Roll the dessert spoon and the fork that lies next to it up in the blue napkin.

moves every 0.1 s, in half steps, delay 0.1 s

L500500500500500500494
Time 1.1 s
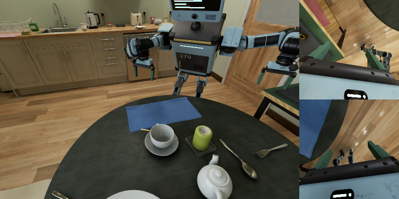C535 R489605457500600500411499546110e465580523 L669598422500600499411500546110e719547480

R498494517e488490516 L485504490500498500500
R495486541e471474538 L465510473500494500484
R491480559e461462555 L449516464500490500500
R489478569e462458564 L443518458500488500500
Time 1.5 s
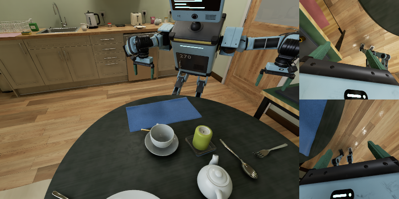C535 R489603463499600500411499546110e462577526 L664599418500600499410500543110e718552475

R490474574e464454569 L440518455500488500478e443620415
R489472581e466446580 L431520451500486500500e430590420
R487470591e468442589 L421520445502486499491e423556423
R486468596e475444597 L417522442501486497500e422528431
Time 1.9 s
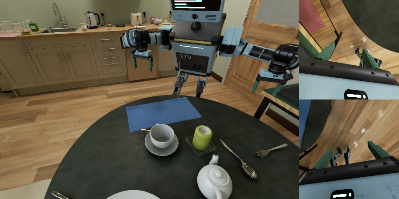C535 R486597479499600500411499546110e454567542 L650603408499600500406499534078e707576457

R487468598e483462595 L419522441499486498490e427508439
R488466597e490480592 L420524440498484501500e431496448
R488468597 L420524440498484501490e428488450
R487466595 L420522440499486498500e425492456
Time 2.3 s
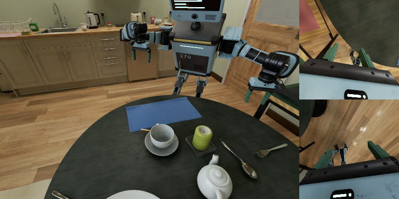C535 R484590500499600500411500546110e449559562 L633608395500600500403500523058e690579443

R486468596 L420524440500486500491
R486468596 L420524440498484501500
R486468596 L423524441498484501494
R488470584 L432522450498486501500
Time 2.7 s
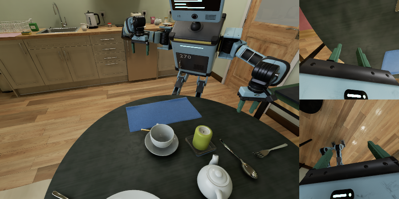C535 R481583521500600500411500546110e450559582 L615612382500600501401500512041e671579434

R490476566 L446520459498490501500
R494486540 L470512473498494501500
L490506490
hold
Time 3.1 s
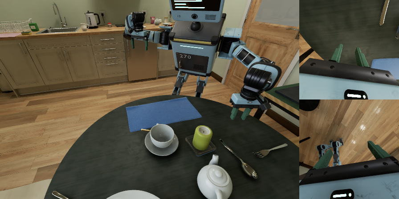C535 R479579533500600500411500546110e453560596 L605615374500600501400500505040e656579430

R500500500500502500500
R500500500
hold
hold
B503498502
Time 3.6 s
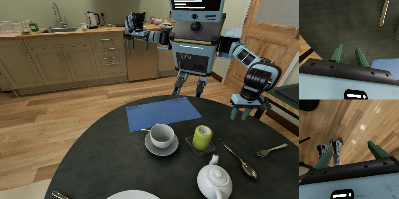C535 R479579533500600500412500547110e453560596 L605615374500600500400500505040e656579430

B509493506
B517488510
B524483514
B530478518
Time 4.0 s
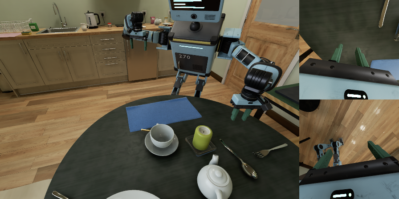C535 R476579529499600500411500545110e449560591 L605615373500600500400500504040e654579429

B536474522
B541471525
B545469528
B548467529
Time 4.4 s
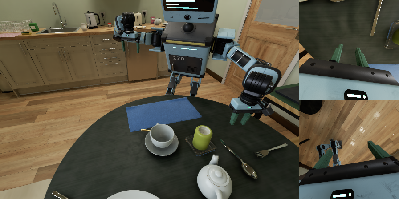C535 R461579513500600500408500540110e430560573 L600615365500600500400500497040e646579424

B550465530
B551465531
B550465531
B548466530
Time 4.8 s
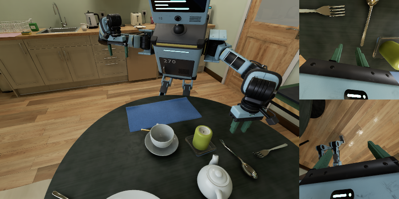C535 R443579488500600500405500531110e407560545 L595615353500600500401500488040e635579416

B546468528
B543470526
B538473523
B533477520
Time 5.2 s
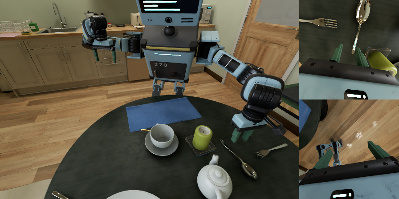C535 R428579463500600500403500523110e387560517 L591615342500600500402500480040e625579408

B527481517
R502498502 B520485513
B513490508
hold
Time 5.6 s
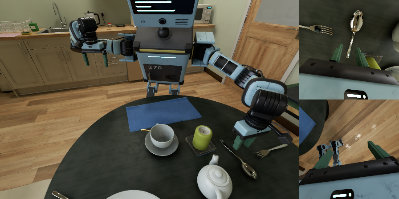C535 R420579447500600500402500518110e376560499 L589615334500600500403500475040e620579403

hold
hold
hold
hold
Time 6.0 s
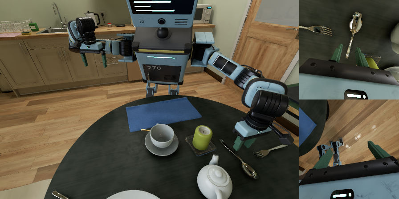C535 R420579446500600500401500517110e375560498 L589615334500600500403500474040e619579403

hold
hold
L495524497500496500500
L491548494500494500500
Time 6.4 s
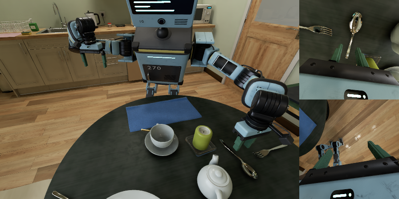C535 R420579446500600500401500517110e375560497 L589615334500600500403500474040e619579403

L491562494500494500500
L495558497500494500500
L498552498
L498542498
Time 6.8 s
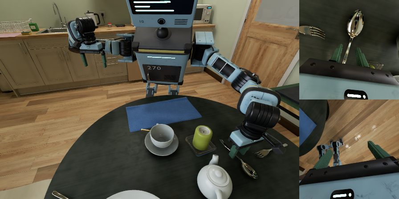C535 R419579446500600500401500517110e375560497 L587627333500600500405500470040e617584403

L498534500
L500538502500500498500
L500540502
hold
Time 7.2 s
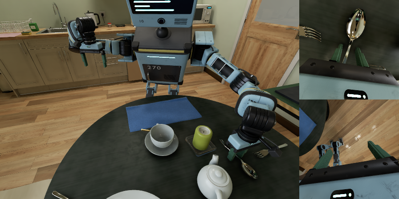C535 R419579446500600500401500517110e375560497 L587630332500600498405499469039e617586403

hold
L500520502
L500502500502500500481
L500498500
hold
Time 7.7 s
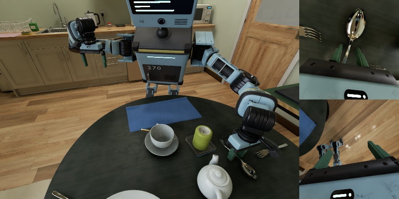C535 R419579446500600500401500517110e375560498 L587630332499600499405499470032e617586403

hold
L500498500500500500480
hold
hold
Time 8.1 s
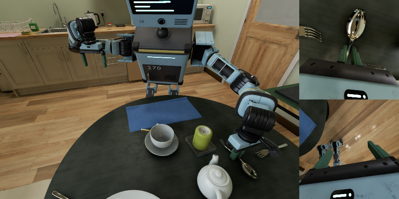C535 R419579446500600500401500517110e375560497 L587630333500600500405500469007e617586403

L500498500
hold
hold
L500494500
L500470500
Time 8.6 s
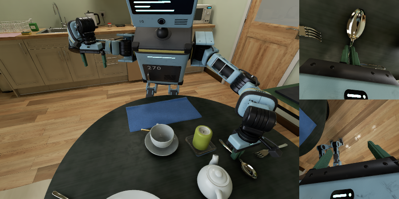C535 R419579446500600500401500517110e375560497 L587629333500600500405500469006e617586403

L500444500
L500432498e501464492
L500436500
L500460500
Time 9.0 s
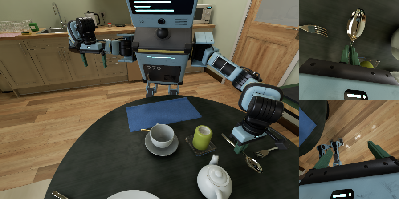C535 R419579446500600500401500517110e375560497 L587618332500600500405500469006e617581402

L500486500
hold
hold
L497500529
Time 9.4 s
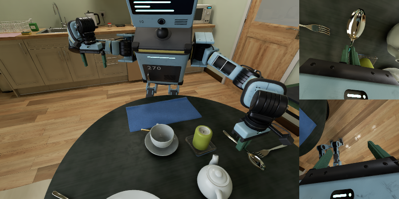C535 R419579446500600500401500517110e375560497 L587614333500600500405500469006e617578401

L497498562500502500500
L499498587e573504542
L496498602500502500500e578494549
L489498610502504502500e572486548
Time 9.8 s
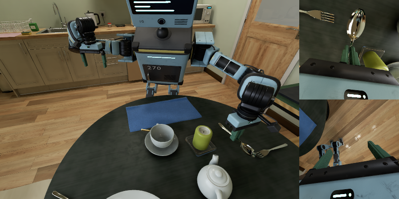C535 R420579446500600500401500517110e375560497 L586614347500600499404500470006e627580407

L483498611e556486541
L472498607502502502500
L459500603
L446498597
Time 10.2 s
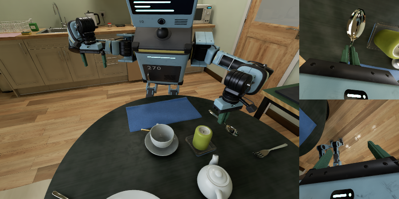C535 R420579446500600500401500517110e375560497 L581614370500600499404500473006e639578416

L437500591
L428500584e480498481
L423500581e468488471
L419500580e457492463
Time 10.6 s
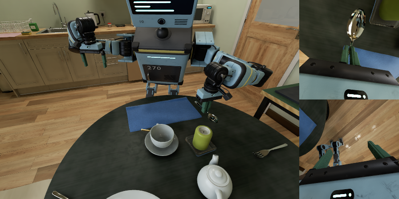C535 R420579446500600500401500517110e375560497 L568614389500600499404500473006e638579415

L418500578e450484458
L420500577502502502500e439488456
L422500575e429486456
L433500567e432480461
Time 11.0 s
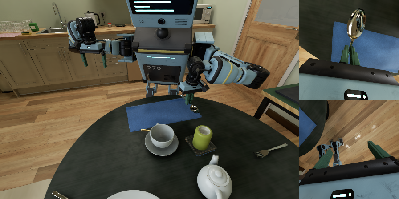C535 R419579446500600500401500517110e375560497 L550615405500600500404500473006e627577407

L446498552500500500500e444484469
L471500530e465494484
L490500510
L500500500
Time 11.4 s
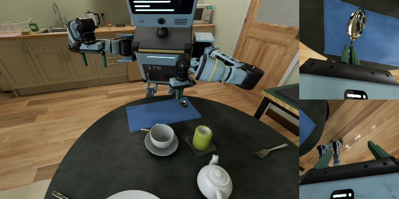C535 R419579446500600500401500517110e375559498 L541615414500600500404500473006e615574400

hold
hold
hold
L499534494
L500564488
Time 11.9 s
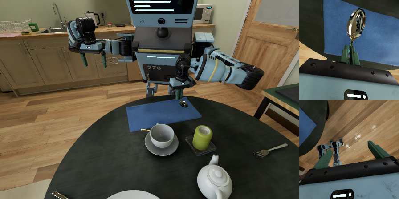C535 R419579446500600500401500517110e375559498 L541615414500600500404500473006e615574400

L500566490
L501550494
L500540498
L500532500
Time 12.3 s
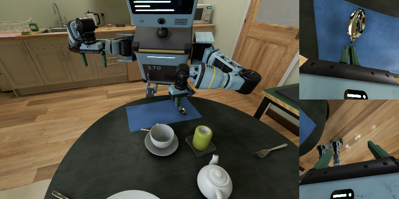C535 R420579446500600500401500517110e375559498 L541627412500600500404500473007e617581402

L500518500
L500510500
hold
hold
L500506500500500500514
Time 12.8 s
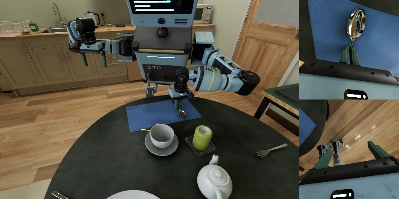C535 R420579446500600500401500517110e375559498 L541631412500600500404500473006e617583402

L500502500500500500523
L500500500
L500496500
hold
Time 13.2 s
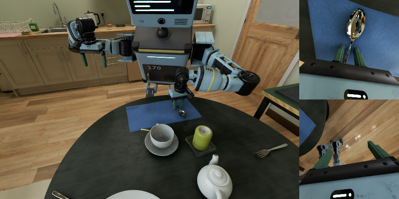C535 R419579446500600500401500517110e375559498 L541631412500600499404500473029e617583402

hold
hold
L506472497500502500500
L514446489500506500504
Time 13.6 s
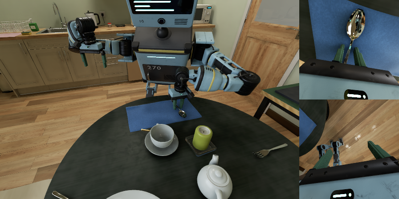C535 R419579446500600500401500517110e375559498 L541630412500600500404500473029e617583402

L532436474500516500500
L552440460502524500500e556456520
L568460447500530500500e571466534
L577482440500536500500e569482543
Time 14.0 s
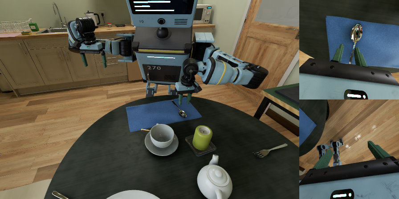C535 R419579446500600500401500517110e375560498 L549617406500600500401500487033e624575404

L582496439500538500500e568492549
L582500439500538500500e557494547
L582502437500538500500e553494545
L582502437500540498500
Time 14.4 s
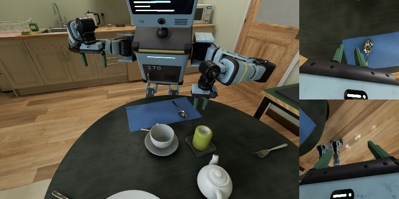C535 R420579446500600500401500517110e375560498 L567615392499600500401499515033e638572414

L580500439500540498500
L580500439500538500505
L582502437498538500500
L582502437498538500500
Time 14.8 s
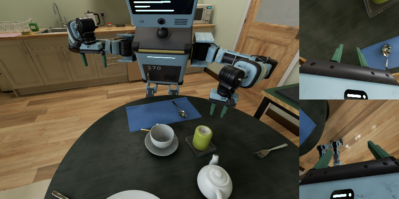C535 R419579446500600500401500517110e375560498 L585615379499600501409499542038e646572422

L580500439498538498500
L580500439500540498500
L582502439500540500500e502490502
L582502437500538500500
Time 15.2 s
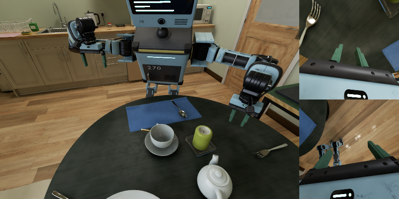C535 R419579446500600500401500517110e375560497 L602615366500600501425499567038e649571426

L580500437498538498500
L578500437498540498500
L580500437498540500500
L579500439500538500504
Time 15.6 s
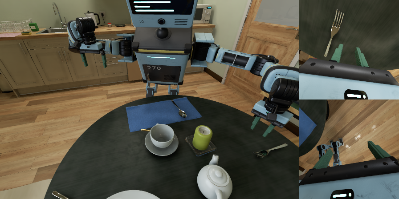C535 R419579446500600500401500517110e375560497 L620615352499600500447499585038e648570424

L567500445500532498500
L553500456498526498497
L530500474498516498500
hold
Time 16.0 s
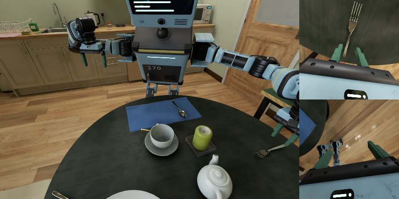C535 R419579446500600500401500517110e375560497 L634616342499600500467499594040e643570418

hold
hold
hold
hold
L484534499500498500500
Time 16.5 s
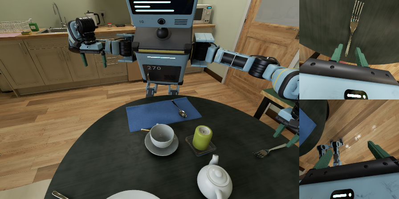C535 R419579446500600500401500517110e375560497 L634615342500600500468500595040e642570418

L471566497500496500500e496518499
L477572498
L492556499
L498532502
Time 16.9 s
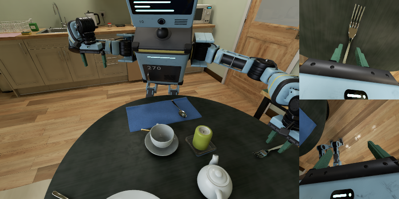C535 R419579446500600500401500517110e375560497 L630626341500600500467500594040e641573417

hold
L500500500
L500500500500500500480
hold
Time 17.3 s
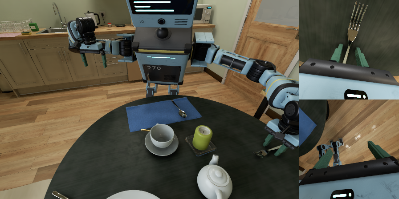C535 R419579446500600500401500517110e375560497 L630630341500600500467500594040e641575417

hold
hold
L500500500500500500480
hold
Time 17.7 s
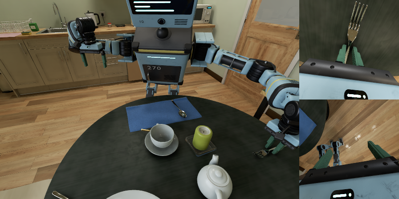C535 R419579446500600500401500517110e375560497 L630630341500600500467500594020e641575417

hold
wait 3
L500496500
L500470498
L502444498
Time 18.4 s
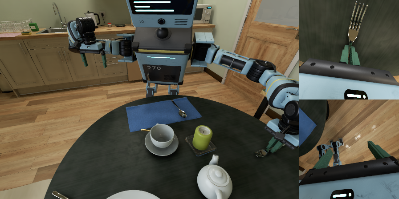C535 R420579446500600500401500517110e375560497 L630629341500600500467500594007e641575417

L500430500
L500434500
L500460500
L500488500
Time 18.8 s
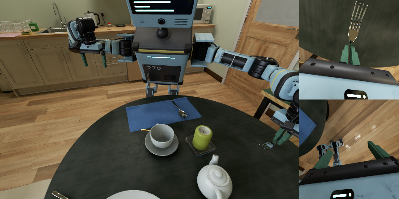C535 R419579446500600500401500517110e375560497 L630615341500600500467500594007e641570417

hold
hold
L481500518500490500500
L460500540500480500500
L445500557500474500500
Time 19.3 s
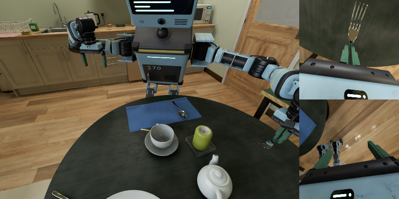C535 R419579446500600500401500517110e375560497 L628615342500600500464500593007e642570418

L435500567500470502500e531498535
L431500571500468502500e528494534
L430500574500468502500
L430500572502468502500
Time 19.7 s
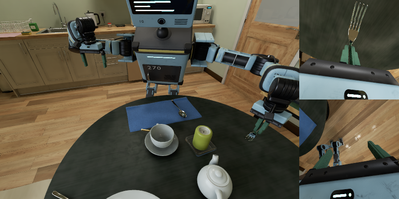C535 R419579446500600500401500517110e375560497 L615615356500600499445501583007e649570425

L429500570502466502500
L427500570502466500500
L425500568500466500500
L422500565500466502500
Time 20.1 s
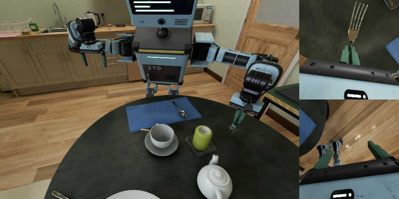C535 R420579446500600500401500517110e375560497 L600615371500600500426501567007e651571428

L420500561502466502500
L417500560502466500500e479500471
L416500556500466500500e474498466
L416498552500466502500
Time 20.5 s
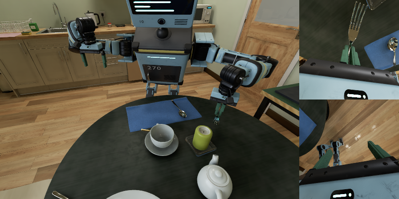C535 R420579446500600500401500517110e375560497 L583616385500600500411501546007e648571424

L413500550502466502500
L413500548502464500500
L415500546500464500500
L424498540500470500500
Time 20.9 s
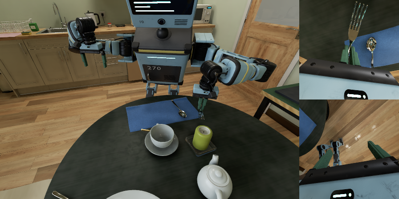C535 R420579446500600500401500517110e375560497 L565616395500600500402500522007e638573414

L441498531500476502500
L467500518500486502500
hold
hold
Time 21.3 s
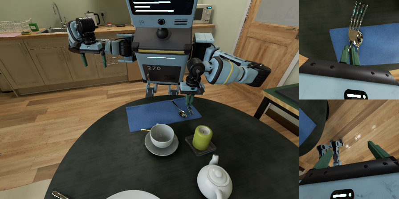C535 R419579446500600500401500517110e375560497 L552616402500600500400500504007e628574406

hold
hold
B500497503
B500491509
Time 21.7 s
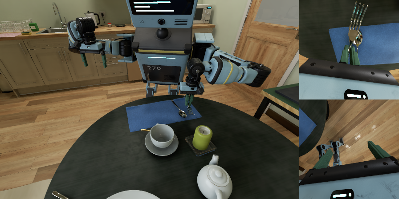C535 R419579446500600500401500517110e375560497 L552616402500600500400500504007e628574406

B501484516
B502478522
B502473527
B502470531
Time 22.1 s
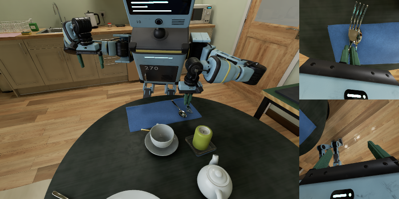C535 R415579441500600500401500512110e370560491 L550616404500600500400500499007e626574412

B502467533
B503466535
B503465535
B503466534
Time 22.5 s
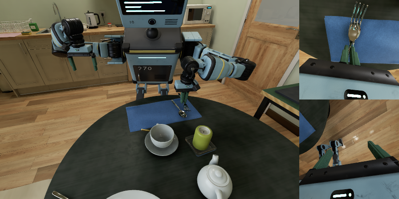C535 R408579431500600500400500502110e358560477 L546616409500600500401500489007e621574423

B503469532
B502472529
B501477524
B501482518
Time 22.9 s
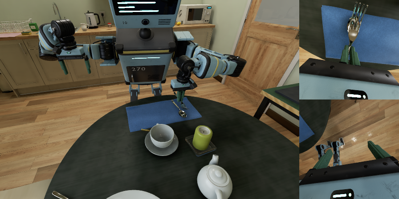C535 R403579421500600500400500492110e348560462 L542616412500600500402500479007e615574434

B501488512
hold
hold
L502500500
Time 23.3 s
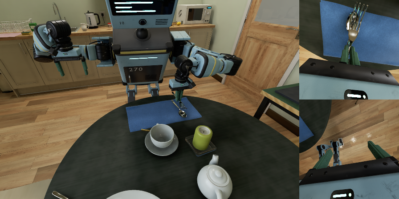C535 R401579418500600500401500489110e345560456 L540616413500600500403500477007e612574438

hold
hold
hold
hold
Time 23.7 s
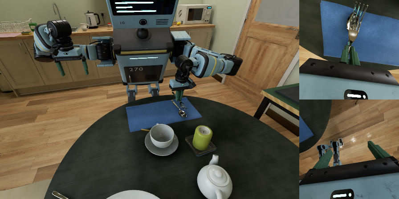C535 R401579419500600500401500489110e345560456 L541616413500600500403500477007e612574438

E501501
E514511
E540531
E569554
E585566
E579561
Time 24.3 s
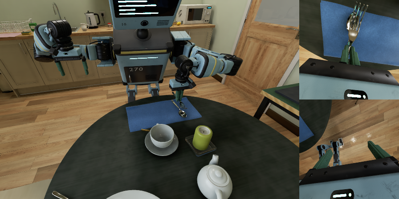C535 R401579419500600500401500489110e345560456 L541616413500600500403500477007e612574438

E553541
hold
hold
hold
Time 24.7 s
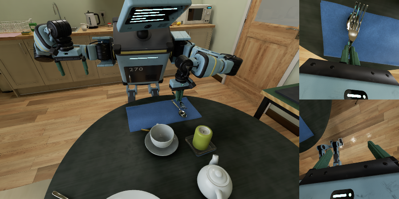C535 R401579419500600500401500489110e345560456 L541616413500600500403500477007e612574438

hold
hold
hold
L503532502500498500500
L505562503
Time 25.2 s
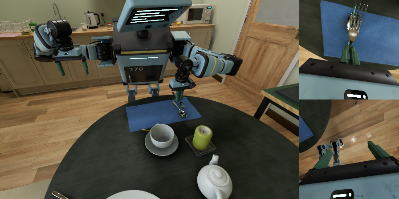C535 R401579419500600500401500489110e345560456 L541616412500600500403500476007e612574438

L503562502500498500500
L502544501500498500514
L502524501500500500508
hold
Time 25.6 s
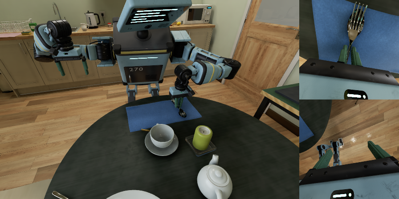C535 R401579418500600500401500489110e345560456 L541628413500600500403500475020e613581440

hold
L498500499498500499515
hold
L500500500500500500500
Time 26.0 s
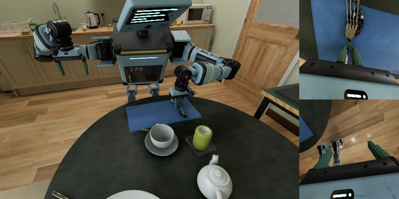C535 R401579419500600500401500489110e345560456 L541628413500600500403500475024e613581440

hold
hold
hold
L504476500500498500500
L517454503500494500509
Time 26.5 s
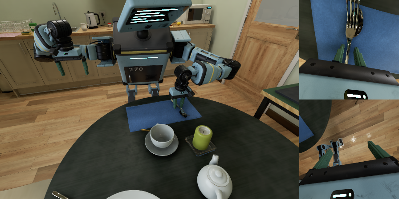C535 R401579419500600500401500489110e345560456 L541628413500600500403500475030e613581440

L548464509
L578486512500498500509
L586506514e555484582
L575520513
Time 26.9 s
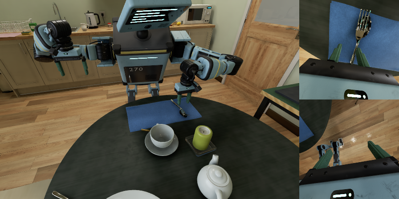C535 R401579418500600500401500489110e345560456 L551622415500600500404500473045e620577448

L546534508
L520544505501500498500
L504542500
L502532501
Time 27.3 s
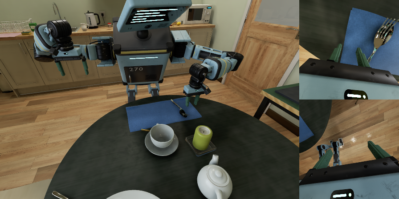C535 R401579419500600500401500489110e345560456 L562628417500600500404500473045e626577459

L500518500
hold
hold
L497512501504500498491
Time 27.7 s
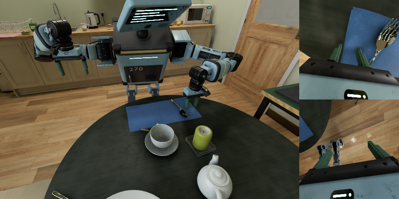C535 R401579419500600500401500489110e345560456 L562631416499600499404499473045e626578460

L494506499504500498481
L492506498
L494506499501500498490
L491506500501500498490
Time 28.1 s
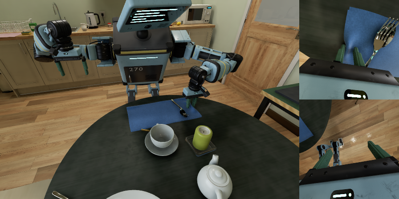C535 R401579419500600500401500489110e345560456 L561631416499600500404499473026e625578459

L491506500501500498491
L491506500501500498492
L492506498501500498495
L492506498
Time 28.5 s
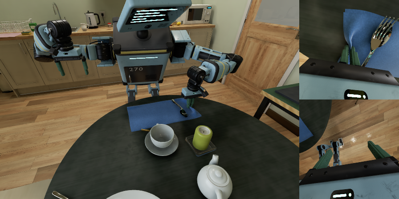C535 R401579419500600500401500489110e345560456 L559631416500600500404500473007e624579457

L492506498
hold
L497506501
L499506502500500500490
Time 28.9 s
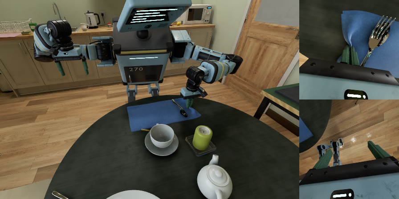C535 R401579419500600500401500489110e345560456 L558631415500600500404500473004e623579455

hold
hold
L493490501505500491500
L486474497507500483500
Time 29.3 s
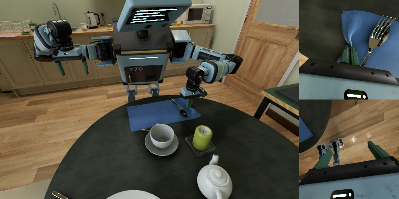C535 R401579419500600500401500489110e345560456 L558631415500600499404500473003e623579455

L479460493508500474500e458480428
L476458493508500470500e447466419
L473466494507500467500e438462419
L472480493509500468500e433458423
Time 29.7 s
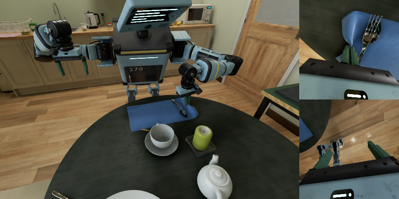C535 R401579419500600500401500489110e345560456 L554623414517598505405518473003e615576441

L468492491509502468500e422462426
L466498490510502466500e421466432
L466500490509500468500e413466439
L466500492509500468500e415466447
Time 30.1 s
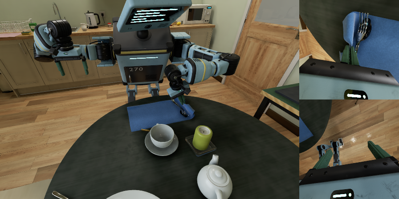C535 R401579418500600500401500489110e345560456 L547621412541591511413542476003e599567425

L466502492508500470500e411468454
L466508490508500470500e407474461
L468514491508500474500e414482469
L473516494506502478515e425484478
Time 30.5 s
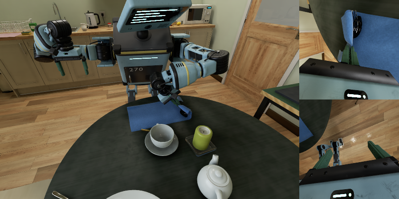C535 R401579418500600500401500489110e345560456 L540621410560578517425563479003e580561415

L486510497502502488500e456492489
Le488494498
hold
L500500500500500500517
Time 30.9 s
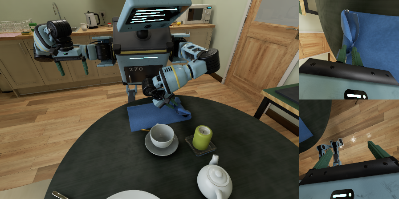C535 R401579418500600500401500489110e345560456 L536624409568571519432571481018e569559412

hold
hold
hold
hold
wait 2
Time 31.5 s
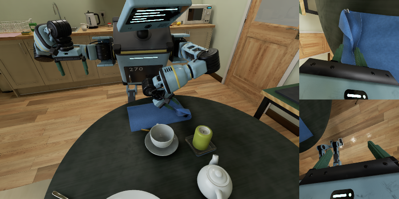C535 R401579419500600500401500489110e345560456 L536624409568570519432571481035e569559412

hold
L487482495498500512500e504466505
Re500502500 L469464489494498527504e503432511
L447458484490498534500e495424513
L427466479489500535503e490444510
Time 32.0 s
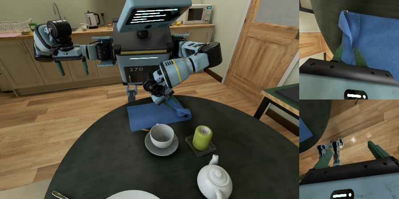C535 R401579419500600500401500489110e345560456 L532619408559579517424561478035e570551413

L411480475490500534500e477478501
L402494474493500533505e472504493
L400502473492500530500e464510491
L401502471490500529500
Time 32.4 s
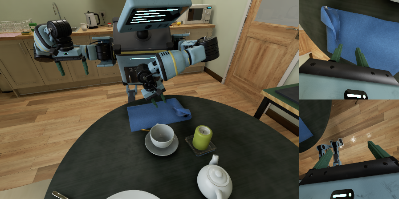C535 R401579418500600500401500489110e345560456 L512615402537592511411539475040e565545413

L400504473492500530500
L398504472492500530504
L398502472490500529500
L400502473491500527500e456514496
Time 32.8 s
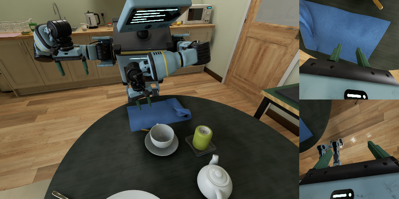C535 R401579418500600500401500489110e345560456 L491616396517598505405518473044e556549411

L413502476493500524500e463510497
L433502480495500520500
L463500488498500512500
L489500496497500505504
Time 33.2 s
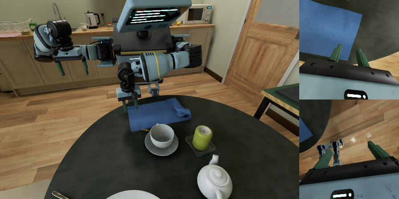C535 R401579419500600500401500489110e345560456 L474616392501600501404501473044e548552411

hold
hold
L500500500500498500497
hold
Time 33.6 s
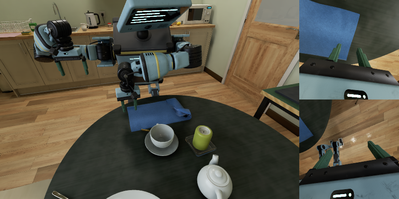C535 R401579419500600500401500489110e345560456 L474616391500600500404500473048e547552411

L500500500500500500500
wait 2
L503540502
L506574506
L506578506
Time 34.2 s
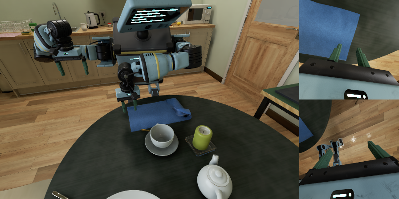C535 R401579419500600500401500489110e345560456 L474619392500600500404500473045e547554410

L503558502500500500490e497524498
L503532502
L505510503500500500482
L507510504
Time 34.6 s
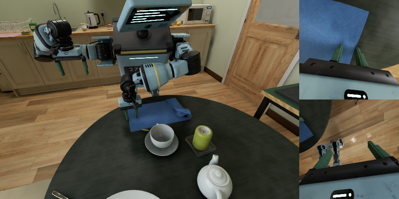C535 R401579419500600500401500489110e345560456 L475630392500600500404500472036e547560410

L508510502501500503490
L510510503
L510510503500500500492
L511510504
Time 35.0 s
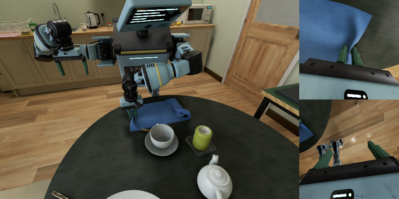C535 R401579419500600500401500489110e345560456 L476630393500600500404500472015e549559410

L508510502502500501495
L510510503502500501500
L508510502
hold
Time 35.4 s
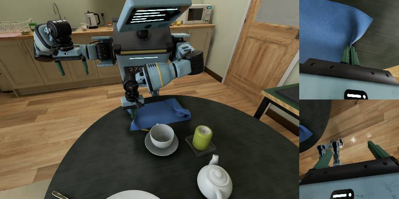C535 R401579419500600500401500489110e345560456 L478630393500600500404500473003e551559410

L506506501
L516486504
L527462506
L529444505
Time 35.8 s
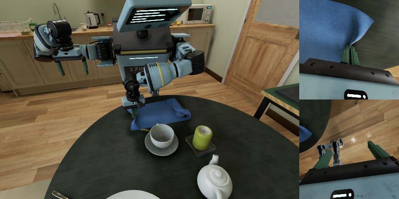C535 R401579418500600500401500489110e345560456 L480630394500600500404500473003e553559410

L526446508
L516466504
hold
hold
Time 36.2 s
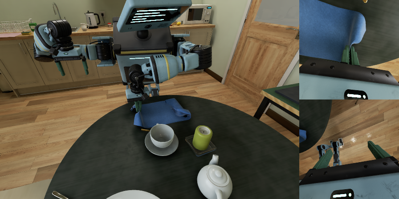C535 R401579419500600500401500489110e345560456 L485620395500600500404500473003e559553411

hold
hold
hold
L526498508497500505500e534492505
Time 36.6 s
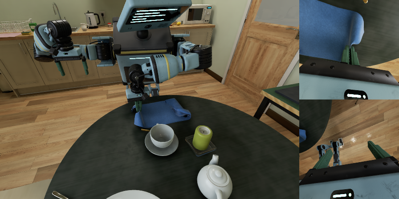C535 R401579419500600500401500489110e345560456 L485619395500600500404500473003e559553411

L552494514496500511500e577492514
L577490518497500517500e608496525
L588490523496500519500e622502537
L594492526495500520500e632506552
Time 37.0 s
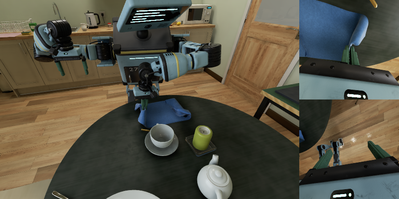C535 R401579419500600500401500489110e345560456 L495618398492600498404492473003e573552414

L594494526495500520500
L594498526496500519500
L594500526495500518500
L594500526495500518500
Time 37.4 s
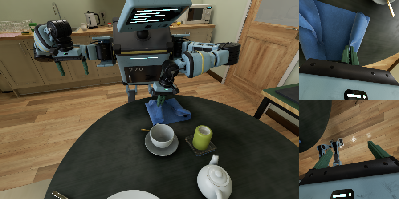C535 R401579419500600500401500489110e345560456 L515617403478597494406477473003e601555427

L595500524496500516500e599520609
L596502525497500517500
L595502527496500519500
L595500527496500519500
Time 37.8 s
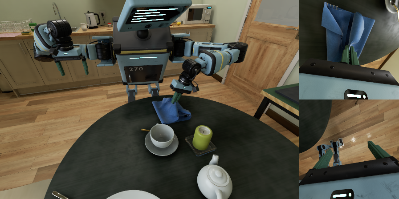C535 R401579418500600500401500489110e345559456 L535617409465593490410463475003e622560451

L595500527495500518500
L595500527496500516500
L594500526496500516500
L595500527496500519500
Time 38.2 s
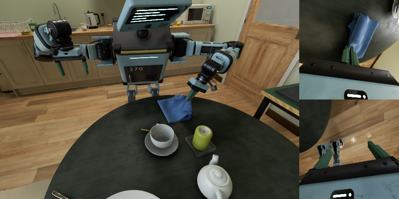C535 R401579419500600500401500489110e345559456 L556617415452587486416450477003e633565480

L594502526495500518500
L587508524496500516500e493508581
L579516522497500514500e492510562
L571522520497500514500e494508547
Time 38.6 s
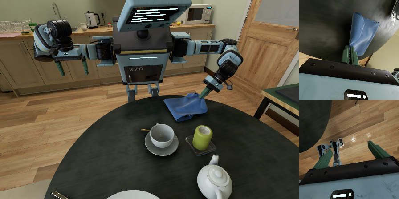C535 R401579419500600500401500489110e345560456 L576618421441579483424439478003e633567502

Re499500497 L566526517497500514500e494506535
L556526516499500511500
L543520513498500508514
L526512508
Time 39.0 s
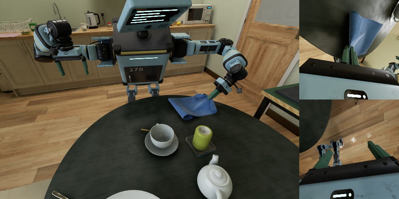C535 R401579419500600500401500489110e345560456 L590623424433572481431431480003e632568510

hold
hold
L498500499500500500518
hold
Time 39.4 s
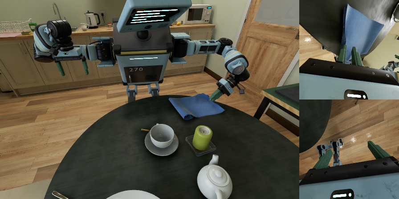C535 R401579419500600500401500489110e345560456 L593624425432571481432429481017e632569511

hold
hold
hold
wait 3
L516480504503500486500
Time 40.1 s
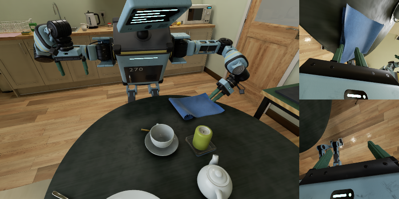C535 R401579419500600500401500489110e345560456 L593624425432571481432429481035e632569511

L527460506509500473505
L504456500511500465500
L469464489510502462508
L435478477509502464500
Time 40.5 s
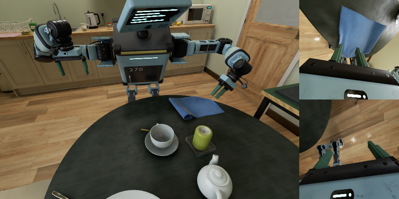C535 R401579419500600500401500489110e345560456 L596618426445582485421443477040e632568511

L411492470508500470508
L400498469509500473500
L400496469508500474507e499486373
L400496469508500474500e483478357
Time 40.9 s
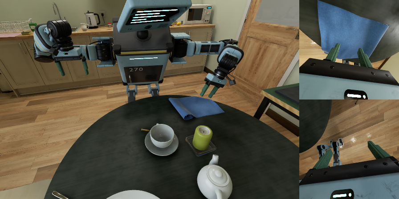C535 R401579419500600500401500489110e345560456 L579615420467594491410465475056e634566493

L400496469506500473508
L399498470506500473500
L404500471508500474505
L415516475507500479500e429480374
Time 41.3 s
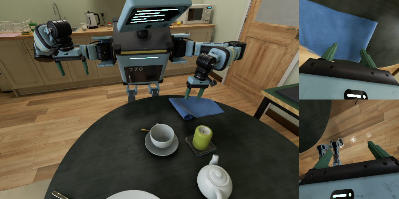C535 R401579418500600500401500489110e345560456 L557614414486599496405486473071e627562461

L433534480505500482500e434496402
L462552490501500489500e458514444
L486560497e483526477
Re499498502 L498552499e498524496
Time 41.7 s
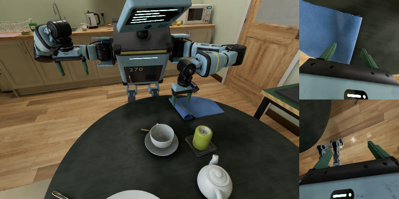C535 R401579418500600500401500489110e345560456 L543621409500600500404500473076e614561439

L501544503500500500482e499522497
L500524500500500500500
hold
hold
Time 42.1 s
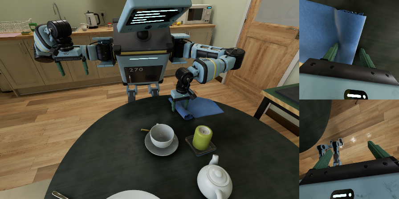C535 R401579419500600500401500489110e345561455 L543630409501600500404501473059e613565438

L502500501500500500482
hold
L500500500500500500493
L500500500500500500490
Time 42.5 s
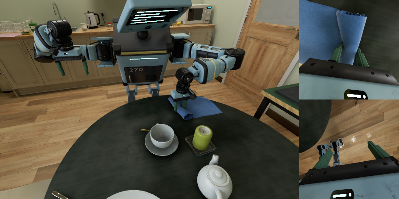C535 R401579419500600500401500489110e345561455 L543630409500600500404500473040e613565438

L500500500500500500490
L500500500500500500490
hold
hold
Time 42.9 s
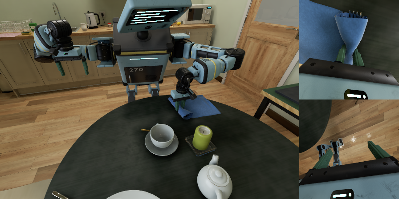C535 R401579419500600500401500489110e345561455 L543630409500600500404500472021e613565438

L500500500500500500490
L500500500500500500490
L500500500500500500494
hold
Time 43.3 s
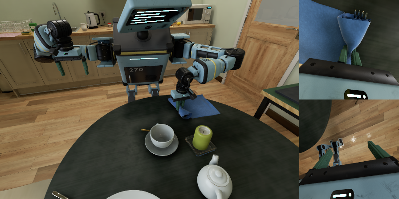C535 R401579419500600500401500489110e345561455 L543630409500600500404501472013e613565438

hold
hold
hold
hold
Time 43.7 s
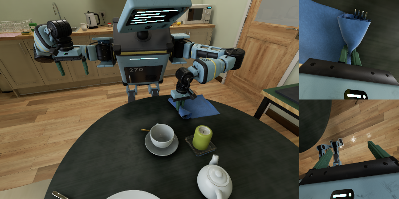C535 R401579419500600500401500489110e345561455 L543630409500600500404501472011e613565438

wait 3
L498482499
L494462499
L479444493
L463434488
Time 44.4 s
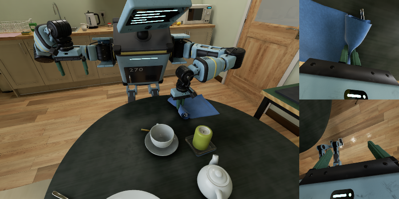C535 R401579418500600500401500489110e345561455 L542626409500600500404500472009e613563438

L443432483500500500496
L429434480e440458452
L421436478e432458450
Re501498503 L419436477499500502500e429460455
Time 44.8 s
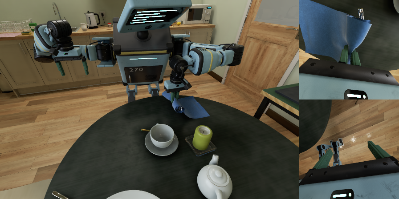C535 R401579418500600500401500489110e345560456 L531612406501600500404501472009e604556430

L421438478e426464460
L422434476e425460466
L421436478e425464471
L421436478e420464475
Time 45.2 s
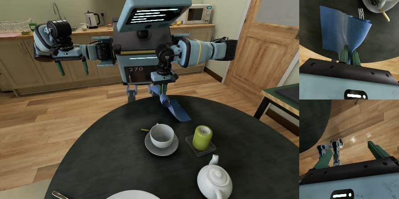C535 R401579418500600500401500489110e345560456 L514598401500600500404500472009e588547421

L419436477e417464480
L422438476e418466486
L433446480e429472492
L449456485e442476497
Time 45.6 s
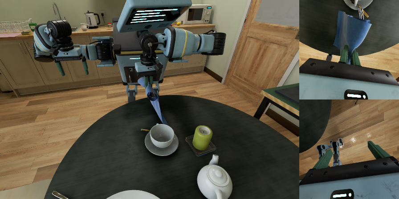C535 R401579418500600500401500489110e345560456 L497584396500600500404500473009e570540416

L470476492e468486500
hold
hold
hold
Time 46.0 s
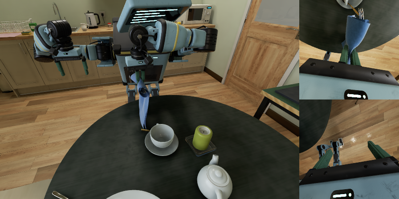C535 R401579419500600500401500489110e345560456 L489578394500600500404500473009e562537416

L500498500
L500498500
hold
hold
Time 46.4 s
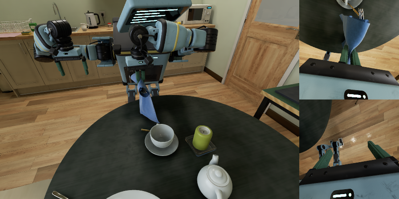C535 R401579418500600500401500489110e345560456 L489578394500600500404500473009e562537416

hold
hold
hold
hold
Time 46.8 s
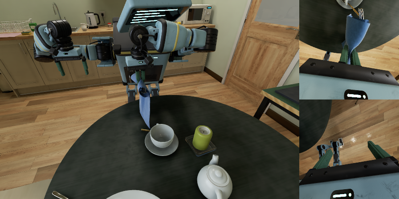C535 R401579418500600500401500489110e345560456 L489578394500600500404500473009e562537416

hold
hold
hold
hold
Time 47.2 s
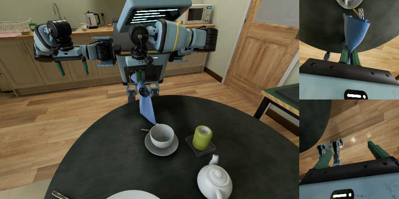C535 R401579418500600500401500489110e345560456 L489578394500600500404500473009e562537416

hold
hold
hold
hold
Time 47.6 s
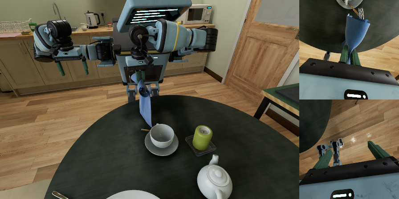C535 R401579418500600500401500489110e345560456 L489578394500600500404500473009e562537416

hold
hold
hold
L496472500
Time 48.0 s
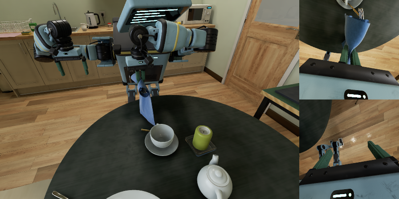C535 R401579418500600500401500489110e345560456 L489578394500600500404500473009e562537416

L490446501
L486436501
L488440500
L493464501
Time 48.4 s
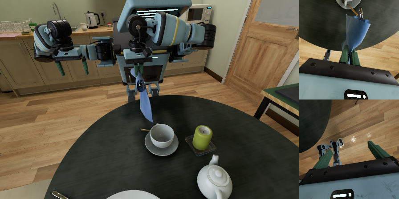C535 R401579419500600500401500489110e345560456 L488569394500600500404500473007e559533417

L497486501
hold
L500500500
hold
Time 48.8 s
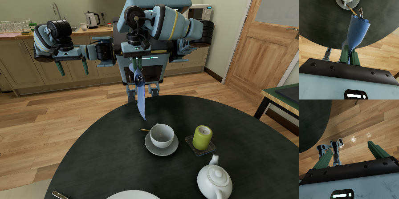C535 R401579418500600500401500489110e345560456 L487564394500600500404500473007e557530418

hold
hold
hold
hold
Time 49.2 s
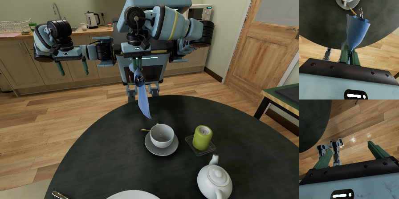C535 R401579418500600500401500489110e345560456 L487564394500600500404500473007e557530418

hold
L525508505
L553520512e558508503
L575530517e581516507
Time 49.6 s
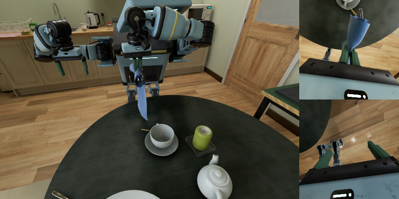C535 R401579419500600500401500489110e345560456 L488565395500600500404500473007e559531418

L583538520e588522511
L581550519e586528514
L577558518
L571566520
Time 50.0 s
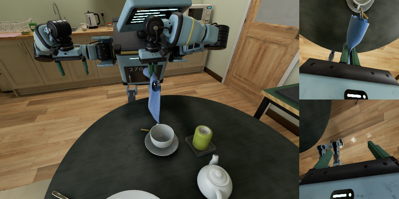C535 R401579419500600500401500489110e345560456 L505574398500600499404500473007e577536420

L567570520
L564574518
L561574518
L561574518
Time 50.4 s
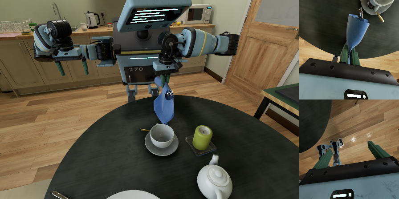C535 R401579419500600500401500489110e345560456 L520589402500600500404500473007e593545424

L563574519e556538534
L564576518e557536542
L564576518
L563576519
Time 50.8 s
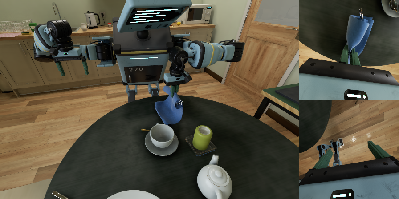C535 R401579419500600500401500489110e345560456 L534606406500600500404500473007e606554432

L561574518
L554566515
L546558512
L532544509
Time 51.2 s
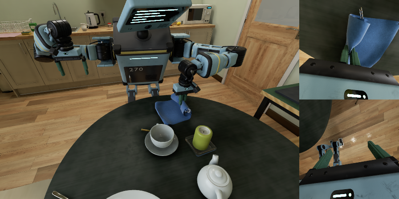C535 R401579419500600500401500489110e345560456 L546622410500600500404500472007e616564442

L521530507500500500540
L510514503500500500540
L503506502501500498539
hold
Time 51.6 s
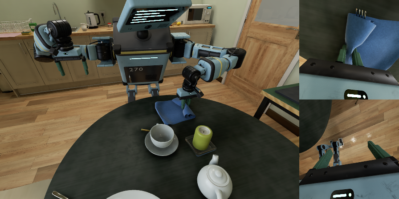C535 R401579419500600500401500489110e345560456 L551629412500600500404500473025e620567447

L500500500500500500500
hold
hold
hold
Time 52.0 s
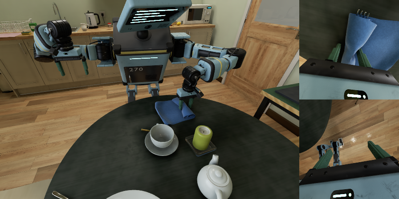C535 R401579419500600500401500489110e345560456 L551629412500600500404500473050e620567446

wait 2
L498470499e500480500
L493442496500500500503e498466496
L464438491
L431452484500500500496
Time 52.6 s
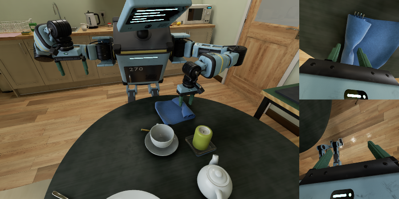C535 R401579419500600500401500489110e345560456 L550621411500600500404500472053e619564446

L407472477
L398490477e419488420
L396498477e410490424
L396498477e410494432
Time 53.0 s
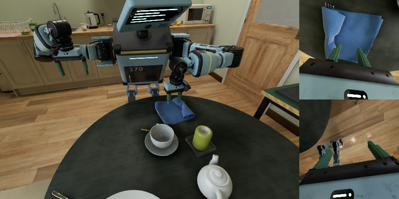C535 R401579418500600500401500489110e345560456 L530616406500600500404500473048e606560431

L410498481e421498448
L428500485500500500503e434496462
L461500492e461498480
L488500498499500502495
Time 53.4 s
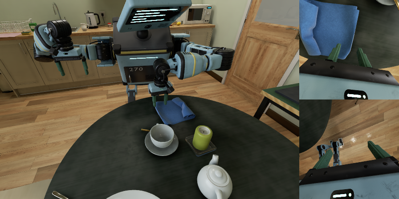C535 R401579418500600500401500489110e345560456 L512616402501600500404501473051e588559419

hold
hold
hold
hold
L506538497
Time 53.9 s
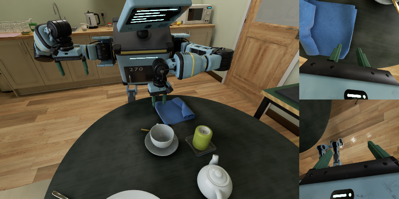C535 R401579419500600500401500489110e345560456 L512616402500600500404500473046e587559418

L513574494
L511578497
L505558499500500500490
L504532500
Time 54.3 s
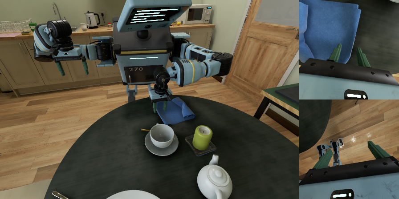C535 R401579418500600500401500489110e345560456 L514627401500600500404500473046e588566419

L508512502500500500480
L510508503
L508508502500500500490
L510508503
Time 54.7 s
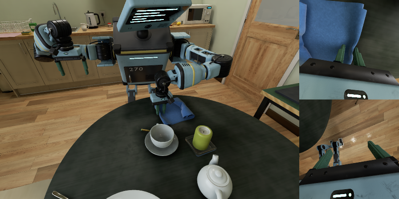C535 R401579419500600500401500489110e345560456 L515630402500600500404500473025e589568419

L509508505502500501492
L511508504
L509508505500502500495
L509508505500500500500e507498504
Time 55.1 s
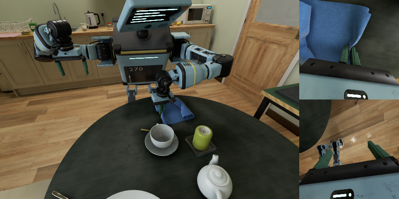C535 R401579419500600500401500489110e345560456 L517630402500600500404500472008e591568420

L507508504e505498503
Le503502502
L507504504
L516486504
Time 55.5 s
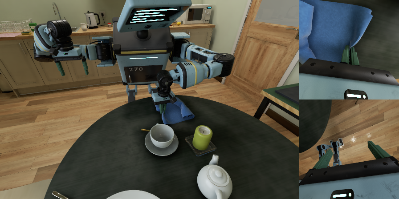C535 R401579419500600500401500489110e345560456 L518630402500600499404500472003e592567421

L524462507
L528444507
L526446508
L516466504
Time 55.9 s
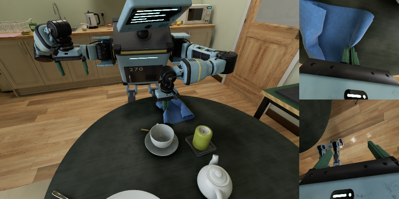C535 R401579419500600500401500489110e345560456 L522624404500600500404500472003e596564423

hold
hold
hold
hold
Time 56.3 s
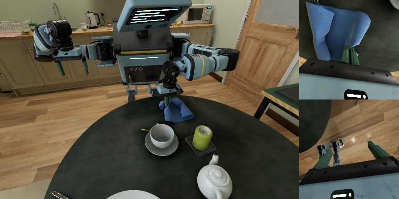C535 R401579418500600500401500489110e345560456 L524619404500600500404500472003e598561425

hold
hold
hold
L516494504497500510500
L534488510495500518500e560498548
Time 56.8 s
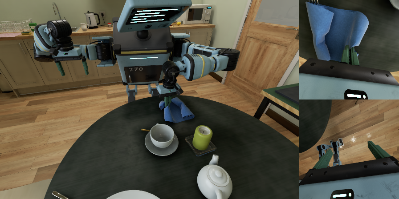C535 R401579418500600500401500489110e345560456 L524619404500600500404499473003e598561425

L548484516494500527500
L556482518491500532500
L566488521492500534500
L573492521491500536500
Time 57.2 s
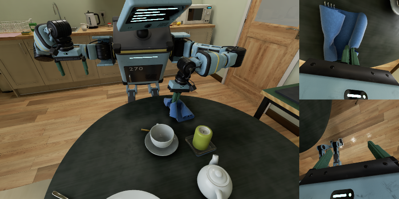C535 R401579418500600500401500489110e345559457 L535616408479598494406478473003e614563440

L579498522490500538500
L584502522489500540500
L584504522489500540500
L578508521489498535500
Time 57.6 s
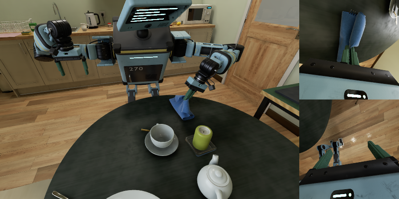C535 R401579419500600500401500489110e345559457 L552616413452587487417450477003e631568472

L564516518492498526500
L548524513495500518500
L538528510498502512500
L535528511499500511500
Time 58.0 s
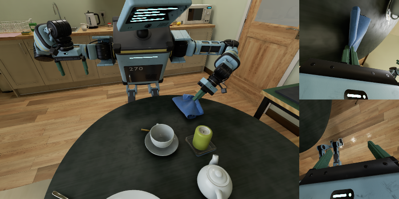C535 R401579419500600500401500489110e345559457 L565619417437575482428434479003e634567494

L531524511498500508500
L524520507498500508514e497504517
L512512502498500503512e498506508
Le500502504
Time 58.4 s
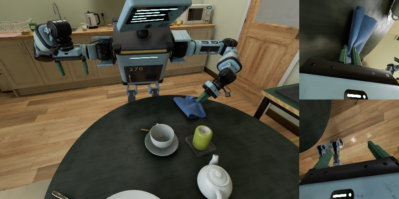C535 R401579419500600500401500489110e345560456 L571624418432571481432429480017e633567499

L500498500500500500500
L500500500500500500515
hold
hold
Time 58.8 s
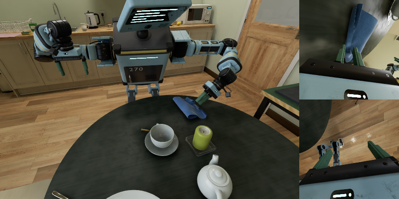C535 R401579419500600500401500489110e345560456 L571624418432571480432429481029e633567499

hold
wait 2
L516480504504500489500
L528460507508500474506
L518456505511502465500
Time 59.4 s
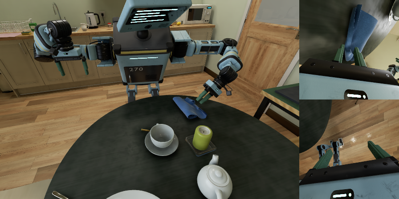C535 R401579418500600500401500489110e345560456 L573621419437575482428434479030e633567500

L495466497513502461517
L471478486511500460500
L451490481509500464511
L440494480510500466500e487498382
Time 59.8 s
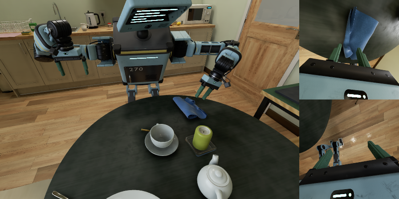C535 R401579419500600500401500489110e345560456 L571615418460591489412459475054e634567492

L437496478510500466511e476494372
L438496476508500466500
L437502481510502466509
L445518483510500471500
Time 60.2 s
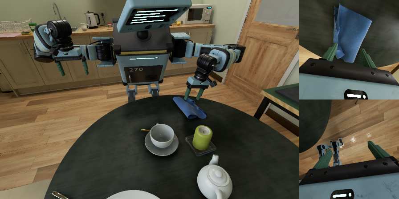C535 R401579418500600500401500489110e345560456 L558614413485599495405484473076e629566465

L455538486507500476500
L474552492503500486500
L489556499501500494500
L499552502
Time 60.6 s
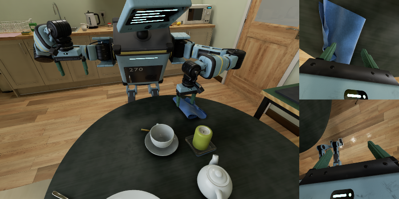C535 R401579418500600500401500489110e345560456 L550623410500600500404500472078e619568445

L500542500500500500481
L500524500
hold
hold
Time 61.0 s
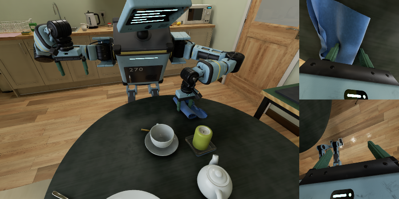C535 R401579418500600500401500489110e345560456 L550630410501600500404501472059e618572444

L500500500499500502482
L500500500
L500500500500500500493
hold
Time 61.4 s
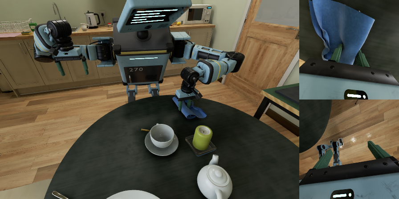C535 R401579419500600500401500489110e345560456 L550630410500600500404500472039e618572445

L500500500500500500490
L500500500500500500490
L500500500500500500490
L500500500500500500490
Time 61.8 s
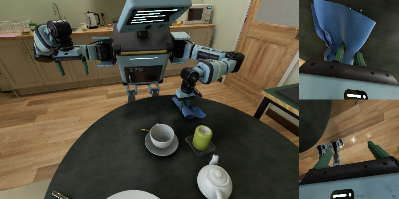C535 R401579419500600500401500489110e345560456 L550630410500600500404500472023e618572445

L500500500500502500490
L500500500500500500490
L500500500500500500494
hold
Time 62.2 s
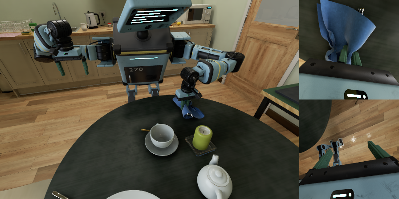C535 R401579419500600500401500489110e345560456 L550630410501600500404501472011e618572445

hold
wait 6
L498486499
L494468499e499480497
L482450495e492472486
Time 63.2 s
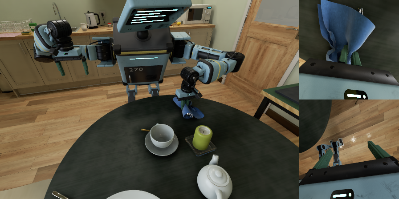C535 R401579418500600500401500489110e345560456 L550629410501600500404501473011e618572445

L466442490e478470469
L444444484502500501500e461476450
L428448477e445474439
L422454476e434472437
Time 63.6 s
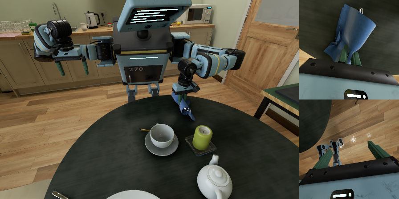C535 R401579419500600500401500489110e345560456 L543617408500600500404500473011e613566438

L419454477
L418456479
L421456478
L431460479
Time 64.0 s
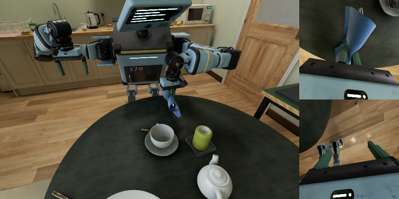C535 R401579419500600500401500489110e345559456 L525607403500600501404500473011e598560425

L446468485
L470482492
hold
hold
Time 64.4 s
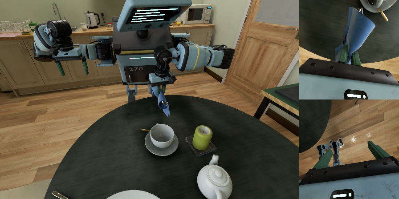C535 R401579419500600500401500489110e345560456 L514601400500600501404500473011e587557419

hold
hold
hold
hold
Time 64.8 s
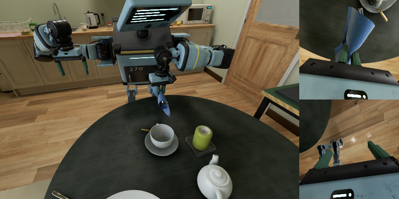C535 R401579418500600500401500489110e345560456 L514601400500600500404500473011e587557419

hold
hold
L502502501
L516518504
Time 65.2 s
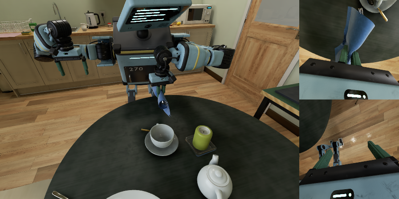C535 R401579418500600500401500489110e345560456 L514601400500600500404500473011e587557419

L535536511
L551550515e551522527
L559558517
L564556518
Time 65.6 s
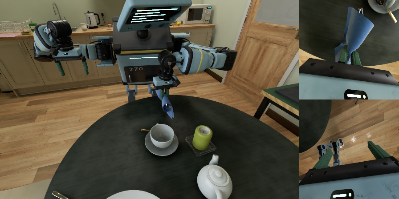C535 R401579418500600500401500489110e345560456 L520608402500600500404500473011e594560422

L565550519
L565544519
L564540518
L557540517
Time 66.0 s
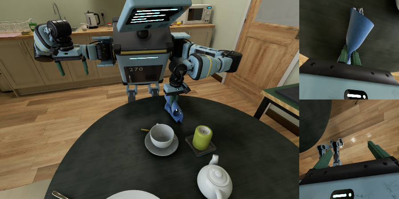C535 R401579418500600500401500489110e345560456 L534619406500600500404500473011e607567431

L549538514
L535532511
L522524506498500499540
L510514503498500499540
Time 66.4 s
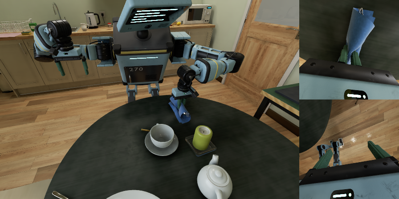C535 R401579419500600500401500489110e345560456 L545627409500600500404500473011e615571440

L504504500500500500540
L500500500500500500533
hold
hold
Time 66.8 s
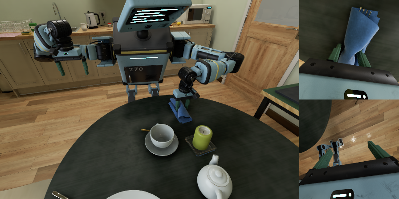C535 R401579419500600500401500489110e345560456 L546629409500600500404500473055e616572442

L500500500
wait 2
L500470500e501476498
L502438501
L510412503
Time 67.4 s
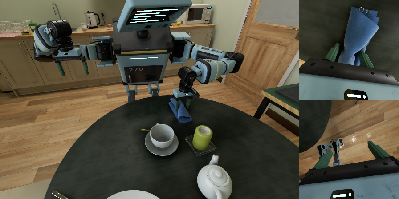C535 R401579418500600500401500489110e345560456 L546627409500600500404500473060e616570441

L519402511
L540408523
L558418535
L569424541
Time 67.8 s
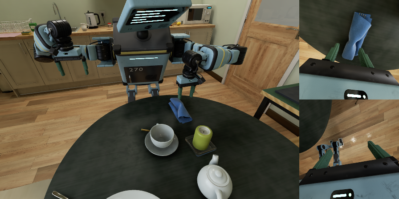C535 R401579418500600500401500489110e345560456 L551607412500600499404500473060e619561446

L570428542
L562438537503500499500e529480567
L548450529
L528472516
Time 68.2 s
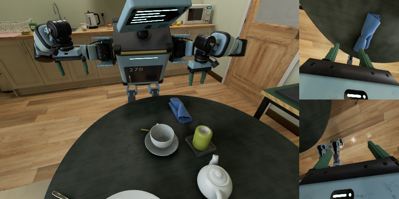C535 R401579419500600500401500489110e345560456 L565592421500600499404500473060e627557462

hold
hold
hold
hold
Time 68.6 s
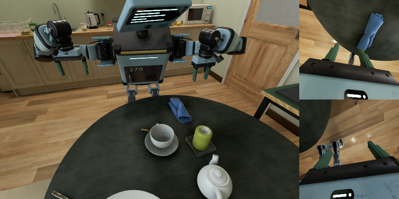C535 R401579418500600500401500489110e345560456 L568588423500600500404500473060e628556465

hold
hold
hold
hold
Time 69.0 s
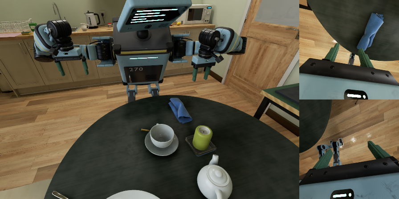C535 R401579419500600500401500489110e345560456 L568588423500600500404500473060e628556465

hold
hold
hold
hold
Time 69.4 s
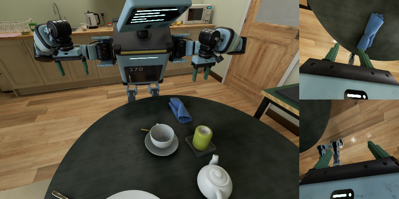C535 R401579419500600500401500489110e345560456 L568588423500600500404500473060e628556465

done
